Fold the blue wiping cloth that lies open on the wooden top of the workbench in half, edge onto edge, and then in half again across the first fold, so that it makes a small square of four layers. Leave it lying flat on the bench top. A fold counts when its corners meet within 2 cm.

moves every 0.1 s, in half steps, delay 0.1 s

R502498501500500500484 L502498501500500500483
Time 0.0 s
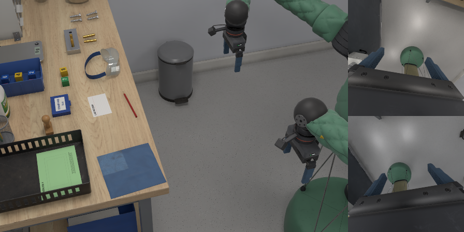C544 R554764593500600500474500597110e587727713 L588760459500600500474500597110e677724371

R489500488500492500500 L485500505500506500500
R468504472500480500469 L458506514500518500467
R441512451500466500500 L426514524499530502500
R420518433501454503484e432496424 L399520533499542502484e402496535
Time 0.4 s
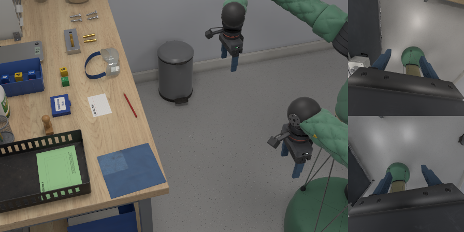C544 R549764589500600500464500593079e584727710 L582761461500600500482500598076e673724373

R408522421501446503500e427498413 L385522536499548502500e387496547
R410520422501444503485e431502411 L385524536499548502484e391502549
R413522424501444503500e434508411 L388524538499548502500e393508553
R413522421501444503484e437512405 L387524540498550503483e394514556
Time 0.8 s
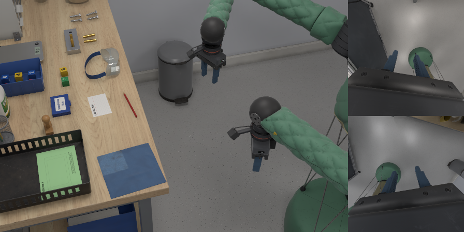C544 R529770572500600501431499572048e571726694 L557767468500600499517501599043e652723381

R412524423499444502500e441516406 L388526538498550503500e399518559
R411528424498444503494e445520404 L388532535498548503494e401522563
R409530423500444504500e449524401 L387534537498548503500e403524567
R413534424501446503500e451526398 L389538536498548503500e408528570
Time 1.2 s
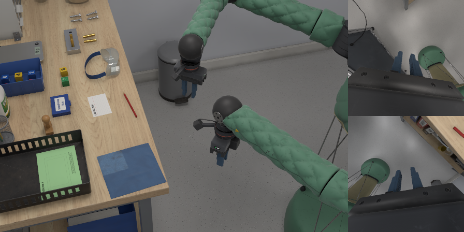C544 R510776556499600500408499538025e559728675 L532774476499600498551502586020e631725393

R413538424501444503500e455530396 L392542536499550502500e408534574
R415544425500444504500e458534395 L393548534501550503500e414538576
R416552428500444504500e463538394 L396558534500550504500e419544576
R421560434500444504500e468544397 L403564531498548503500e426548576
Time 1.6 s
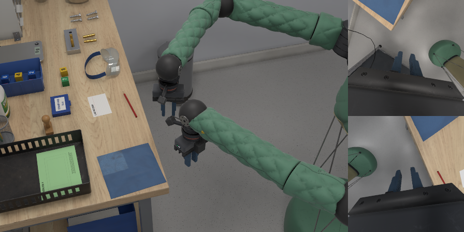C544 R493784541498600500400498503025e550733655 L511783483499600499576502565020e614730407

R437558446500452504500e474544410 L422564526498542503500e434550570
R458550462501464503500e483540430 L446554518498532503500e452546553
R478530479499476502500e489530453 L473534509501520503500e469532535
R494510491 L493512503501508503500
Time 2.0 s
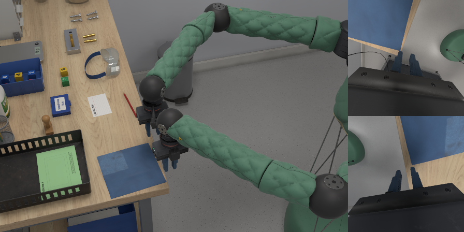C544 R478798529498600499406498466025e546740639 L493798488497600498593503538020e602738419

hold
hold
hold
hold
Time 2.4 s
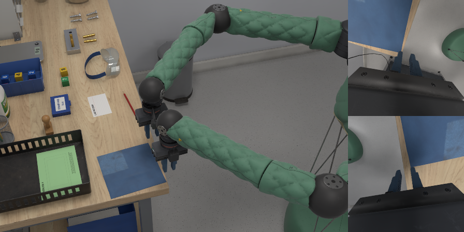C544 R478799528497600499407497464025e545741638 L493799489496600499593504536020e602739420

hold
R503494499
hold
hold
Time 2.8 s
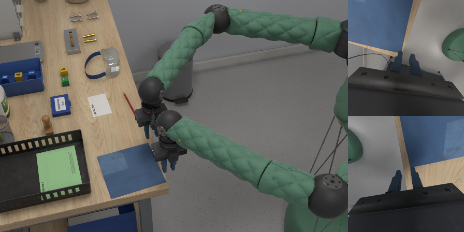C544 R477799528497600499407497464025e545741638 L493799489496600499593504536020e602739420

hold
hold
R501500498 L498500499
R492512495 L487508494500502500500
R483524489 L479520489
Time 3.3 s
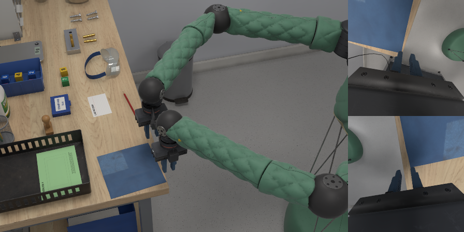C544 R477799528497600499407497464025e545741638 L492799488496600499593504536020e602739420

R481534488 L480530487
R489536491501502503500 L485534490
R496530495 L493530496
R500522500 L500524500499502502500
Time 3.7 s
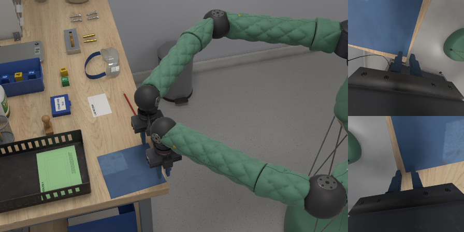C544 R474806526497600499406497465025e544745634 L488805486497600499593503535020e600743422

R502518501 L503518499
R502516501 L503516499
R503514499 L500512500
R503512499 L500512500500500500497
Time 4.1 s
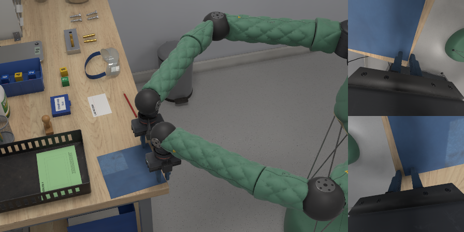C544 R473809526496600499406496465025e544747634 L488810486496600498594505534020e599746422

R503508499 L500508500
R503508499500500500497 L500508500501500498496
R503506499 L502506501
hold
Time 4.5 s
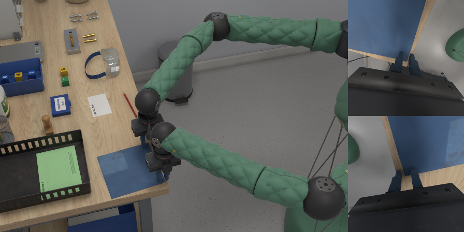C544 R473809526496600499406496465025e544747633 L487810486496600498594505534016e599746422

R501504498500500500497 L504504500
R500502500500500500497 L503504499500500500497
R500502500
R500502500500500500497 L502502501501500498497
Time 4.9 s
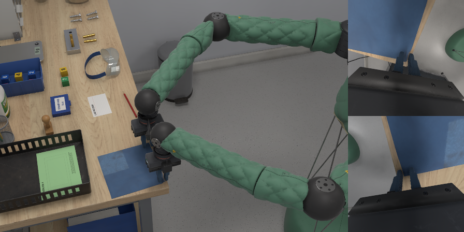C544 R473809526496600499406496465019e544747633 L487810486496600498594505534013e599746422

R498502499 L500502500
R497502498500500500497 L498502499500500500497
R497502498 L498504499
R497502498500500500497 L498504499500500500497
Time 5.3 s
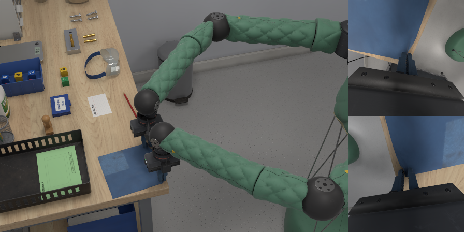C544 R472809525496600499406496465013e544747633 L487809486496600498594504534003e599746423

hold
R502502501500500500497
L503502499
R502502501500500500497
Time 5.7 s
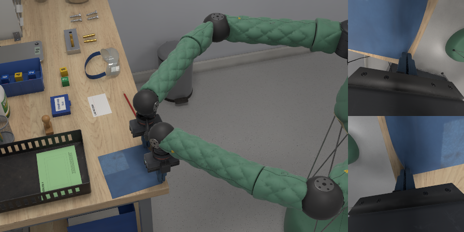C544 R472809525496600499406496465003e544747632 L486809486496600498594504534002e599746423

L502504501500500500506
R502504501
R502504501501500498506
hold
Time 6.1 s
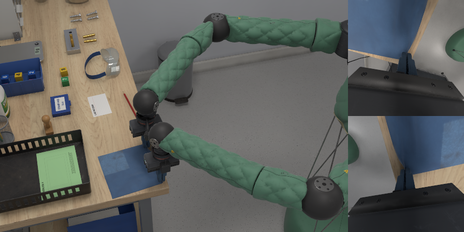C544 R471809525496600499406495465002e544747632 L486809486496600498594504534002e599746423

hold
hold
hold
R511496505 L511496505501498498500
R523490512498500499500 L523490512
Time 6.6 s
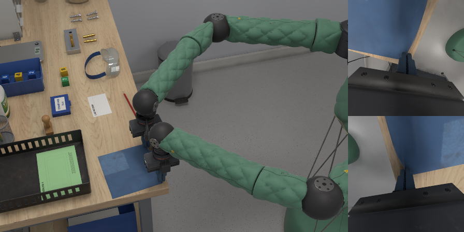C544 R472809525496600499406496465003e544747632 L486809486496600498594504534002e599746423

R538490522 L538488522
R548490528 L551490528
R556492531 L556494531
R553496529e505504529 L551496528e502504497
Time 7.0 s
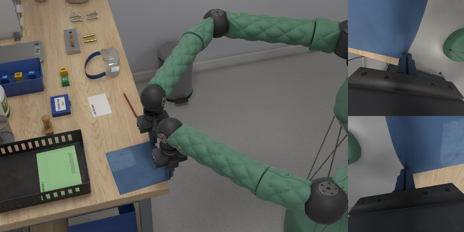C544 R480808530496600498406496465003e545747640 L494808490496600498594504535002e601745419

R541500521 L538498522
R527498513 L526498514
R515498507 L516500505
hold
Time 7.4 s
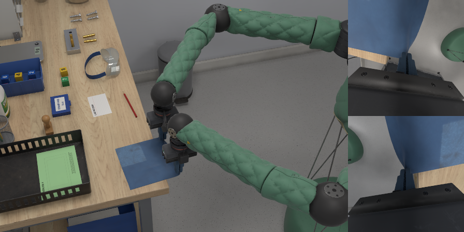C544 R487808534497600498406496465003e547746648 L501808494496600499594504535002e603745417

hold
hold
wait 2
R503496499 L504494500
hold
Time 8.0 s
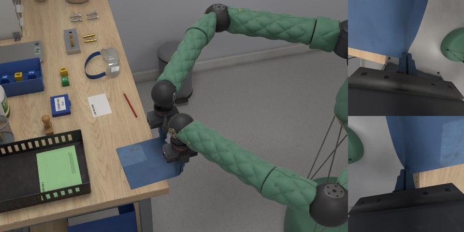C544 R487808534497600498406496465003e547746648 L502808495497600499594504535002e603745416

hold
R503496499 L503496499
hold
R503496499
R503486499 L501486498
R498474499502500501500 L498474499
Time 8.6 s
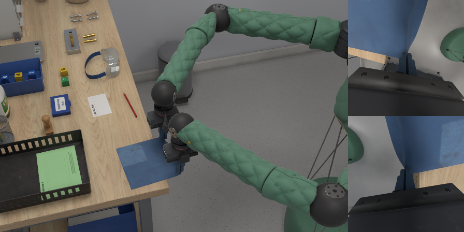C544 R487808534497600498406497465003e547746648 L502808495497600499594504535002e604744416

R490460496 L489460495
R480452490 L479452492
R465450485e492486450 L465450485e479486529
R449452480e489486436 L449454480e472488541
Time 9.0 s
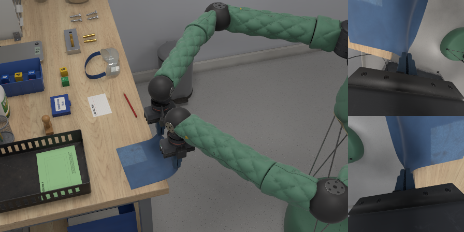C544 R484800533497600499407497465003e547743646 L498799493497600499594503535002e603742418

R435466475e487496423 L437466477e466498550
R426476472e487504412 L427476473e458506559
R424492471e487512404 L422494470e457516565
R424506471e489520398 L424508471e456524569
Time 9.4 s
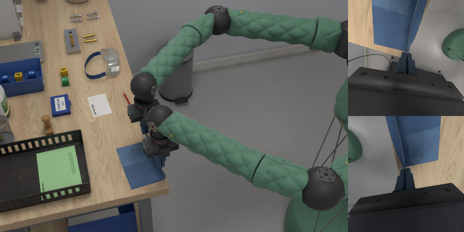C544 R469794527497600499406497465003e545740634 L484793488497600499594503535002e598738425

R432524473e492530400 L433524474e456532569
R441534477e495536402 L440534479e459536569
R456542484e495542414 L454542483
R470546488e500538429 L470546488
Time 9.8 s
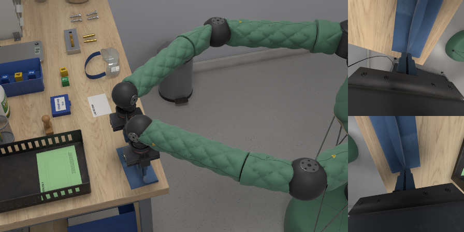C544 R456798522497600499406497465003e544743618 L470798483497600499594503535002e591742436

R484540495e499534445 L485540493
R497528498499500502510 L495530497499500502510
R502512501 L500512500
R502504501
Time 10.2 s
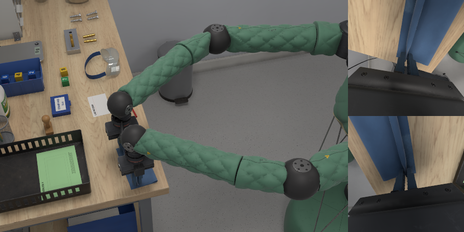C544 R451808521497600499406497465013e543747613 L465808481497600499594503535013e589747440

R502498501500500500497 L504496500502500501497
R503498499
R503496499
R503496499502500501503 L502498501499500502503
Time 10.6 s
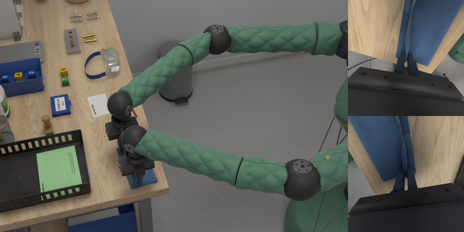C544 R451808521497600499406497465009e543748612 L466808481496600499594504535009e589747439

hold
R503496499500500500509 L503496499500500500509
R498494499 L498494496
R492492497500500500506 L493492496500500500506
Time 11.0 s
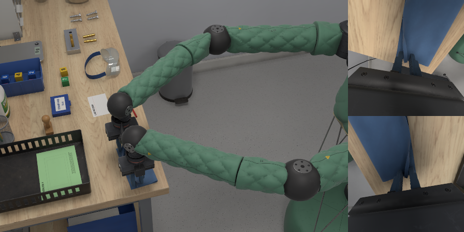C544 R451808521497600499406497465018e543748612 L465808481496600499594504535018e589747439

R489492495 L489492495
R487494494 L487494494
R485496493 L484496495
R487496494 L485496493
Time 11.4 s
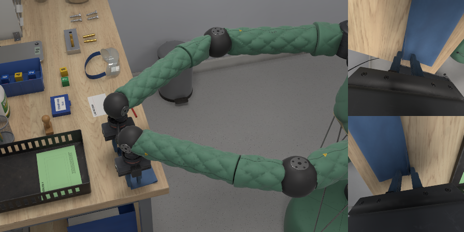C544 R447807519497600499406497465024e543748608 L462807480496600499594504535024e587747442

R487496494 L487496494
R487496494500504500503 L490492494500500500518
R495486497498524499500 L515460488
R502474501498550499500 L547424482500500500531e514468471
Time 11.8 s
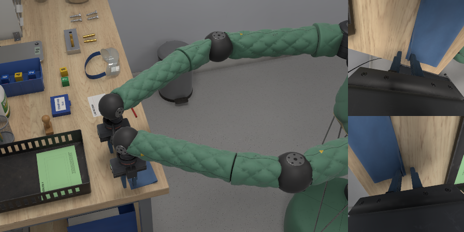C544 R444807518497600499405497468024e544749602 L459807479497600499594503535024e586748447

R508464503499562497500 L574410476
R511464502498564496504 L589422476500500500522
R512470503498566496500e506498461 L598438472
R515476507498566496500 L602448470500500500512
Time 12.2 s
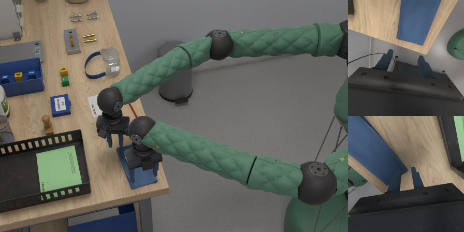C544 R445801518499600498400499506028e544746601 L472792474496600499594504535067e595739430

R517476511496564495500 L605456469e558486423
R521480516497566493500 L607458469501500498513e560488427
R525484516499566494500 L612462469e560496431
R528490515498566496503 L614468470499500497512e562500435
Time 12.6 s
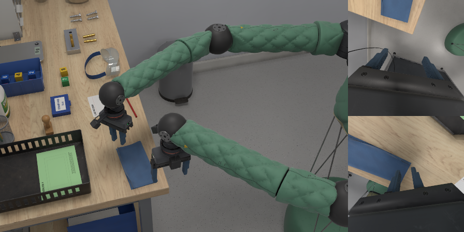C544 R448797520502600497418503558028e544743607 L497781467495600499593505535092e610733410

R525498516496566495500 L612472469e565500439
R522506514496562495500 L608474471501500498506e564502444
R517514511498552496500 L593482473e555506454
R510510506498538496500 L568486482e537504471
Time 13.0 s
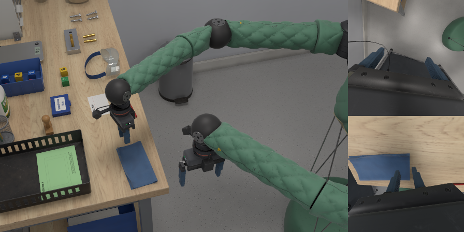C544 R453798523502600494454506588031e543743616 L520776460495600498593505535110e628731394

R504506505499522497500 L538492493
hold
hold
hold
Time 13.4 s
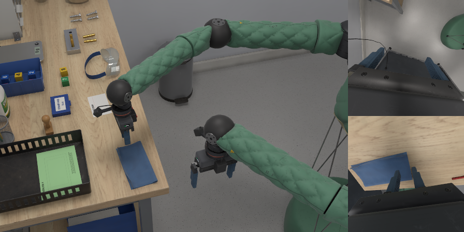C544 R454799523503600493467507594031e543744617 L526775458496600499593505535110e635731389

hold
hold
R502496504
R503496507 L502496504
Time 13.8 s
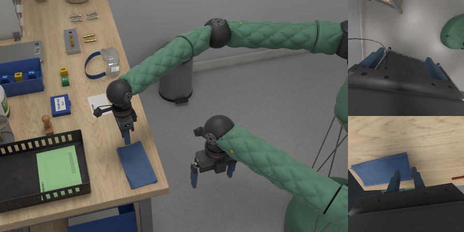C544 R454799523503600493466507594031e543744617 L526775458496600499593504535110e635731389

hold
hold
L502496504
hold
R502504501
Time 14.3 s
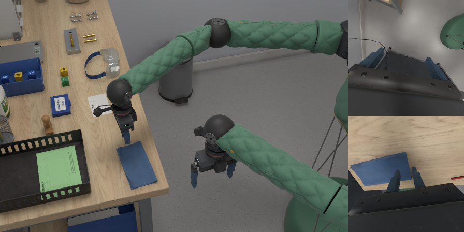C544 R454799524503600493466507594031e543744618 L526775458496600499593504535110e635731389

R500520500
R498534499497498501500
R499538502
R501536503
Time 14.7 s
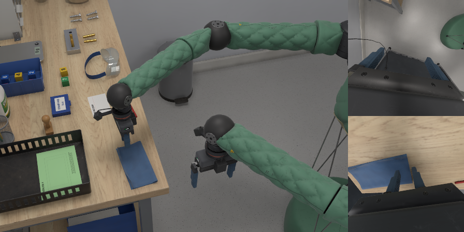C544 R453804523503600492466508594031e543747617 L526775458496600499593504535110e635731389

R502526501
R503516502
R503510502
R503508502
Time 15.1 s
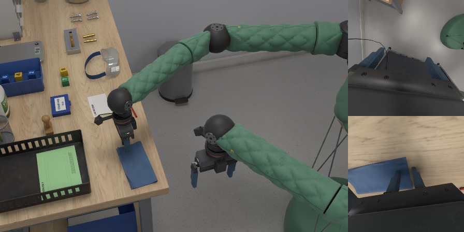C544 R453809523502600492465508593031e543750618 L527775458496600499593504535110e635731389

R503506502
R503506502498500499495
hold
R503504502 L501496503
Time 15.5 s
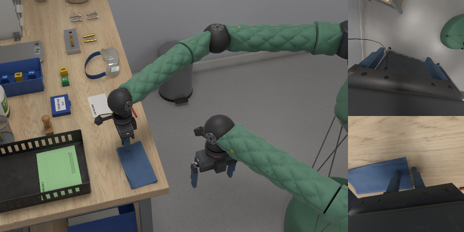C544 R453809523502600493465508593031e543750617 L526775458496600499594504535110e634731389

hold
R506502499498500499496
hold
R506502499498500499495
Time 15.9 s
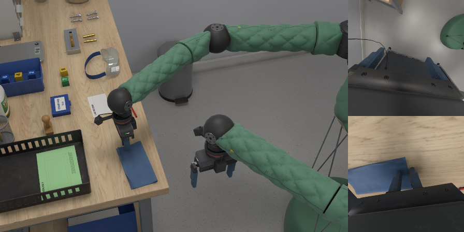C544 R453809524502600493465507593024e543750617 L526775458496600499593504535110e634731389

R507502497
R505502496498500499495
R507502493
R507502493497500501495
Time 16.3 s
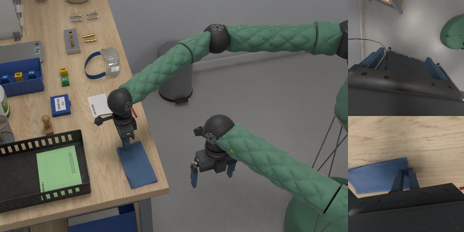C544 R453809523503600493465507593015e543750617 L526775458496600499593504535110e635731389

R506502494
R504502498500500500497
hold
R502502501500500500497
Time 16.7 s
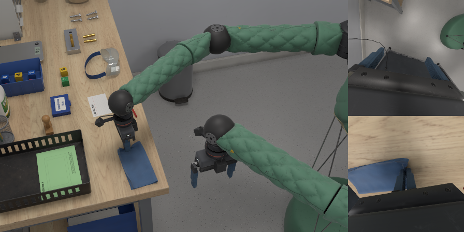C544 R454809521502600493465508593006e543750616 L526775458496600499593504535110e635731389

hold
R501504506
hold
hold
R503484502500502500505
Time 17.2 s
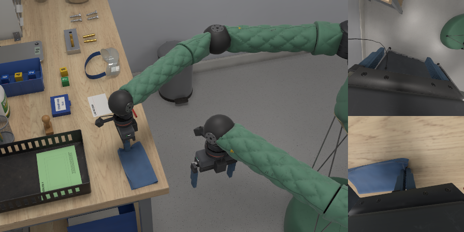C544 R454809521502600492465508593004e543750616 L526775458496600499593504535110e634731389

R503470499501502498500
R506456490
R513448480
R519444462
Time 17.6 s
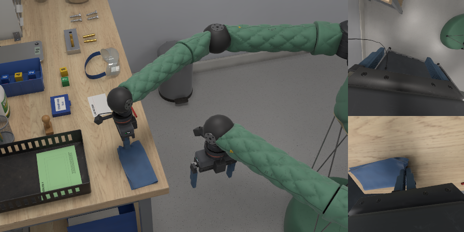C544 R455803519503600493466508594005e543748615 L526775458496600499593504535110e635731389

R523448448e503482428
R528460433
R531472425
R531490420
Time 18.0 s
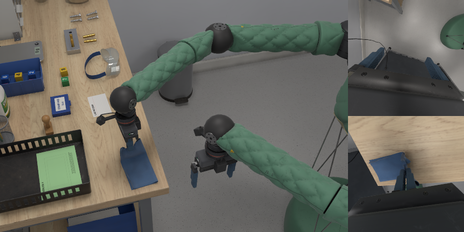C544 R460794506503600493466508594005e544743607 L526775458496600499593504535110e635731389

R529502424
R528520433e512518418
R526532443
R521538456
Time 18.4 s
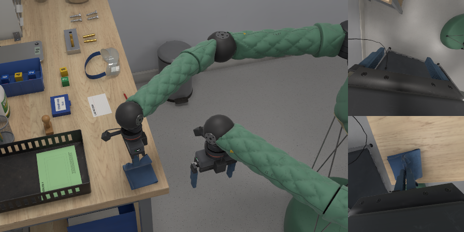C544 R465797490503600493466508594005e545744594 L526775458496600499594504535110e634731390

R515542469
R509538486
R505528496499500502510
R504514500500500500509
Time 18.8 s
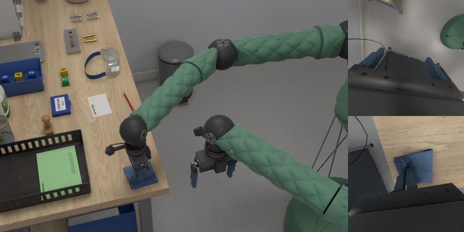C544 R468805484503600493466508594005e546748589 L526775458496600499593504535110e634731390

R503502502500500500500 L502496504
hold
R503496502500500500510
R505496496
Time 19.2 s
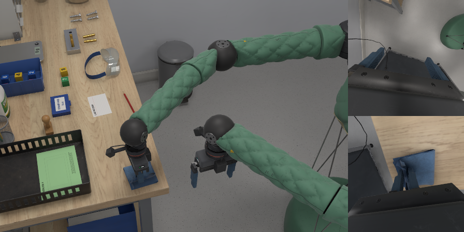C544 R468807484503600493466508594014e546749589 L526775458496600499593504535110e634731389

R506494490500500500516
R509494486
R510496485
R511498483
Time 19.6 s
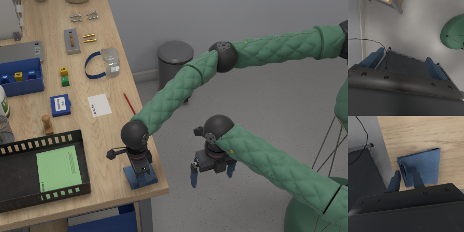C544 R469806481503600493466508594030e547749586 L526775458496600499594504535110e634731390

R512500481
R510500480
R507496485
R496480495503500502500e518496445
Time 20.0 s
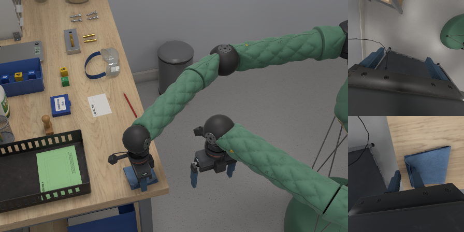C544 R471807477503600493466508594030e548750582 L526775458496600499594504535110e634731390

R484468506507500504500e517490435
R471474512510500504500e527498420
R464494515510500504500e530512408
R481512504e528524418
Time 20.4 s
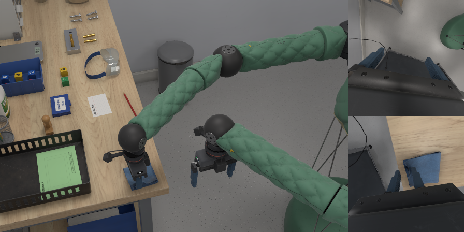C544 R465803477501600498466502594030e549746576 L526775458496600499593504535110e634731390

R500516496e521522437
R510518492
R510512492
R509508494
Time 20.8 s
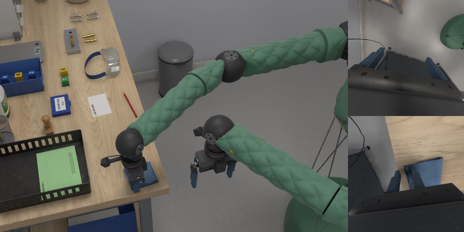C544 R464807476501600500465500594030e551748570 L526775458496600499594504535110e634731390

R507506497
hold
hold
hold
R504494500
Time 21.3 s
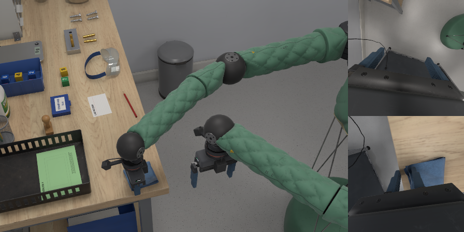C544 R465808475500600500466500594030e552749569 L526775458496600499593504535110e634731390

R504490498
R503492495
R504496493
R506500494
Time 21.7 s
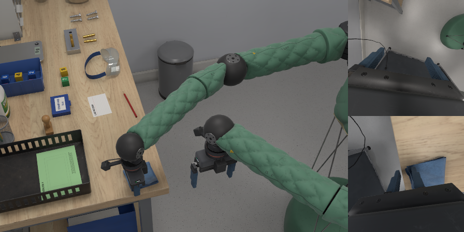C544 R465808473500600500466500594030e553749567 L526775458496600499593504535110e634731390

R507502497
R506504499
hold
R505502503
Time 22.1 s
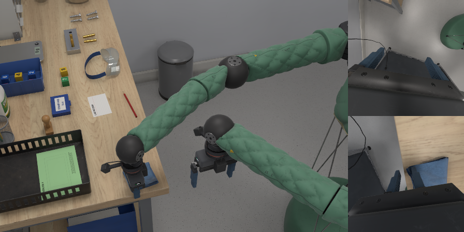C544 R465808471500600500466500594030e554750564 L526775458496600499594504535110e634731390

hold
hold
hold
R506486506
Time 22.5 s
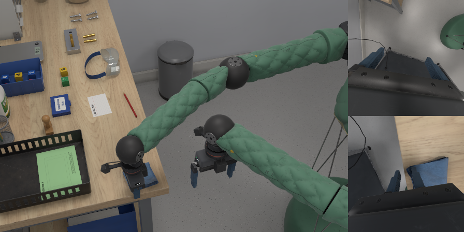C544 R465808471500600500466500594030e554750563 L526775458496600499593504535110e634731390

R507466507500500500518
R515434517
R525408528500500500536
R537398542e486454552
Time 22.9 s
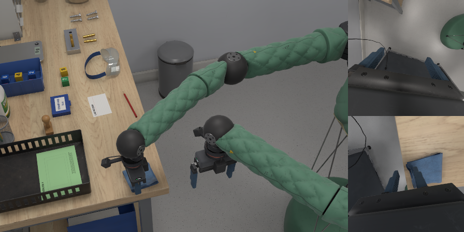C544 R466799473500600501466499594049e553747566 L526775458496600499594504535110e634731390

R551408551498500499524e483456572
R558420562e483462586
R563436566498500499517
R565444569
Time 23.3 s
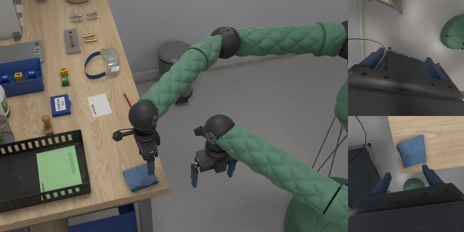C544 R477782484500600500465500594093e548735588 L527775458496600499593504535110e634731390

R568452572501500498509
R559466561
R546474548
R524488525e500502514 L502496501
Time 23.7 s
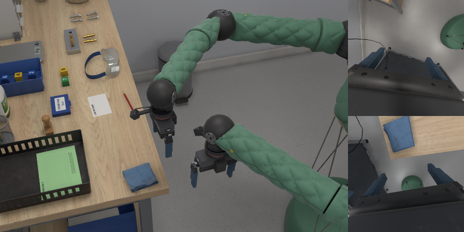C544 R489773497499600500465500594110e545730610 L526775458496600499593504535110e634731390

hold
R503498502
hold
L502496504
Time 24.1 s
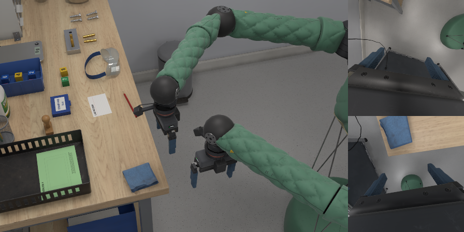C544 R491773499500600500465500594110e545729614 L526775458496600499594504535110e634731390

R502496504
hold
R501496503
R501498503
R501498503
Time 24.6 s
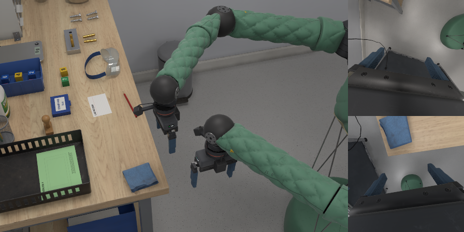C544 R491772499500600500465500594110e545729614 L526775458496600499593504535110e634731389

hold
hold
R486506491498500499472
R468518480498500499460
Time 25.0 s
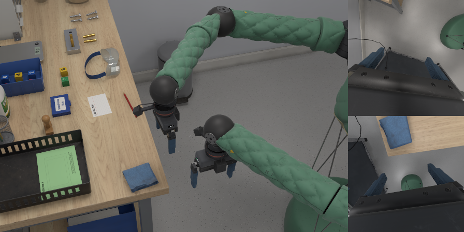C544 R490773499500600500465500594110e545729614 L526775458496600499593504535110e634731389

R452534467497498501460
R442544461497496501460
R439554461497496501460e504540403
R445560463497496501464
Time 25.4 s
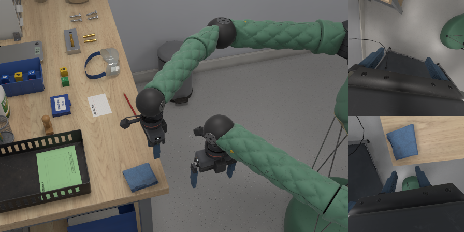C544 R479781491502600499464502593037e545734603 L526775458496600499594504535110e634731390

R454564468
R463570476497498501500
R472562485496496502500
R484548492
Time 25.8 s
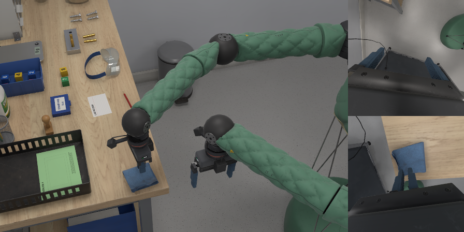C544 R469796484502600497462504592012e547742588 L526775458496600499593504535110e634731390

R495522497
R502504501
hold
hold
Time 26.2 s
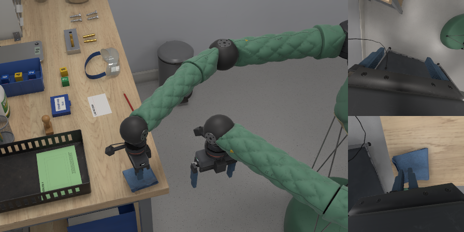C544 R468801483501600496461504592012e547746586 L526775458496600499593504535110e634731389

R502500504
R502510504
R502520504
R503524502
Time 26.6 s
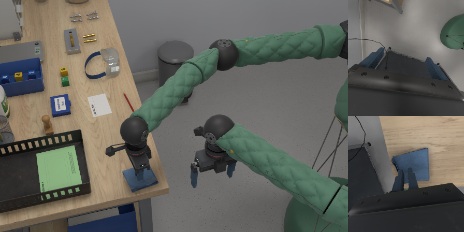C544 R468803483501600496461504592012e547747586 L526775458496600499593504535110e634731390

R503524502
R503520502500500500500
R502514504
R503508502
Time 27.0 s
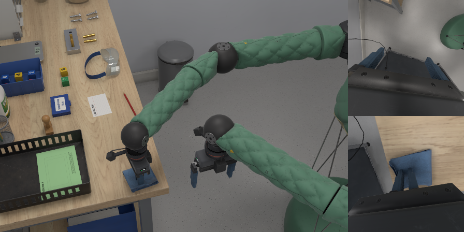C544 R468808483501600497461504592012e547750586 L526775458496600499594504535110e634731390

R503504502
hold
R503502502501500498505
hold
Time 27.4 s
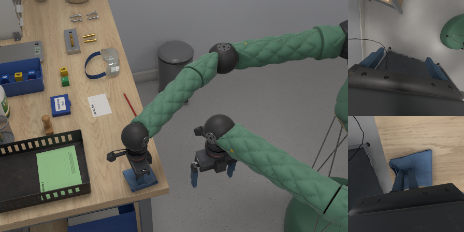C544 R468809483501600497461504592012e547751586 L526775458496600499593504535110e634731390

R504502498500500500510
R505500496
R507502497500500500506
R507500497
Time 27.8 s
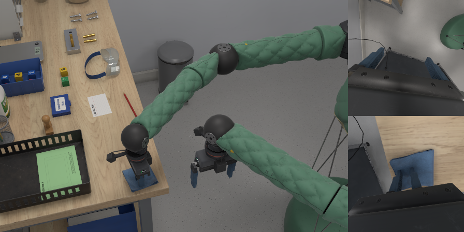C544 R468809483501600497461503592022e547751585 L526775458496600499594504535110e634731390

R505500496
hold
hold
hold
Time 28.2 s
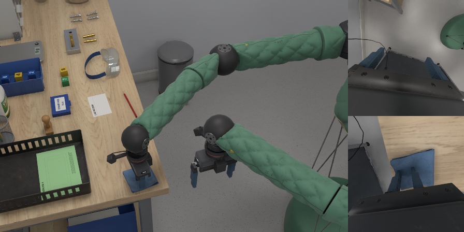C544 R468809482501600497461503592027e547751584 L526775458496600499593504535110e634731390

R503484502
R502472504
R501460510
R499456516
R499468513
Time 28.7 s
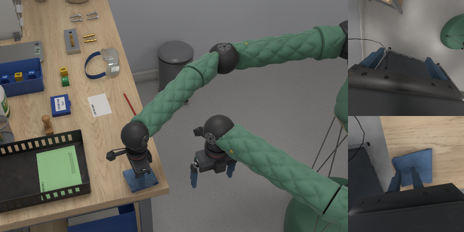C544 R468804482502600497461503592027e547749584 L526775458496600499593504535110e634731390

hold
hold
hold
R514474509500500500515
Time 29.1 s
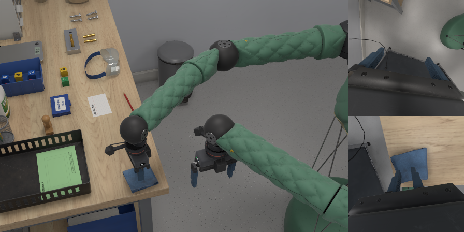C544 R468801483502600497461503592027e547747585 L526775458496600499593504535110e634731390

R524448518500500500540
R539424532499500502540e494470532
R556418543500500500540e495468553
R566422549498500499538e494472562
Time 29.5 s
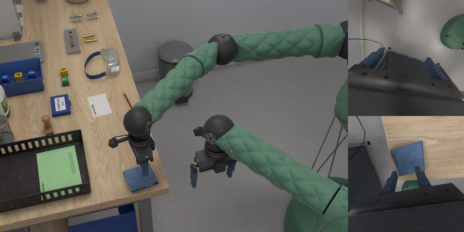C544 R472792487501600497461503592059e546742593 L526775458496600499594504535110e634731390

R571430549498500499533e495476563
R560446543
R545466531501500498500
R524482518
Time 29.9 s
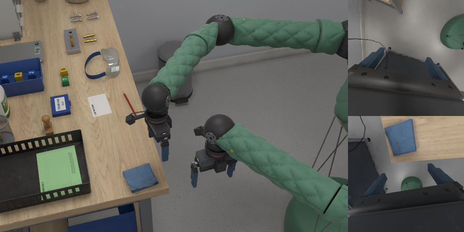C544 R484778495500600496461503592110e544735610 L526775458496600499593504535110e634731389

R509492508 L502498501
hold
hold
hold
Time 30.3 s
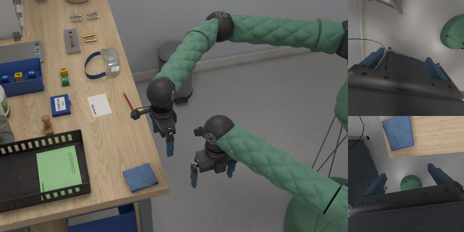C544 R488776498501600497461503592110e545734613 L526775458496600499594504535110e634731389

L502496504
hold
hold
hold
hold
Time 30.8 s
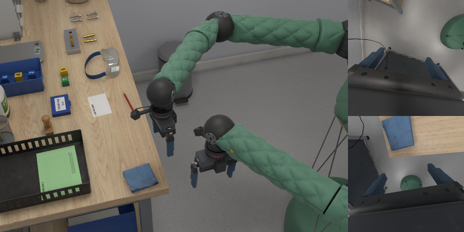C544 R489776498501600497461503592110e545734613 L526775458496600499593504535110e634731389

hold
hold
hold
hold
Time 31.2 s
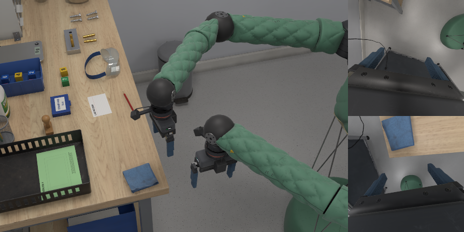C544 R489776498501600497461503592110e545734613 L526775458496600499593504535110e634731389

hold
hold
hold
hold
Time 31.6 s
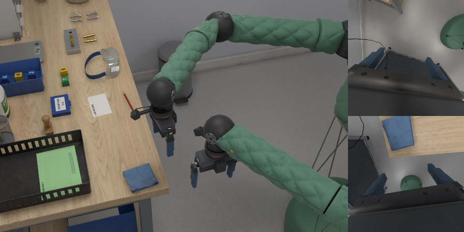C544 R489776498501600497461503592110e545734613 L526775458496600499593504535110e634731389

done
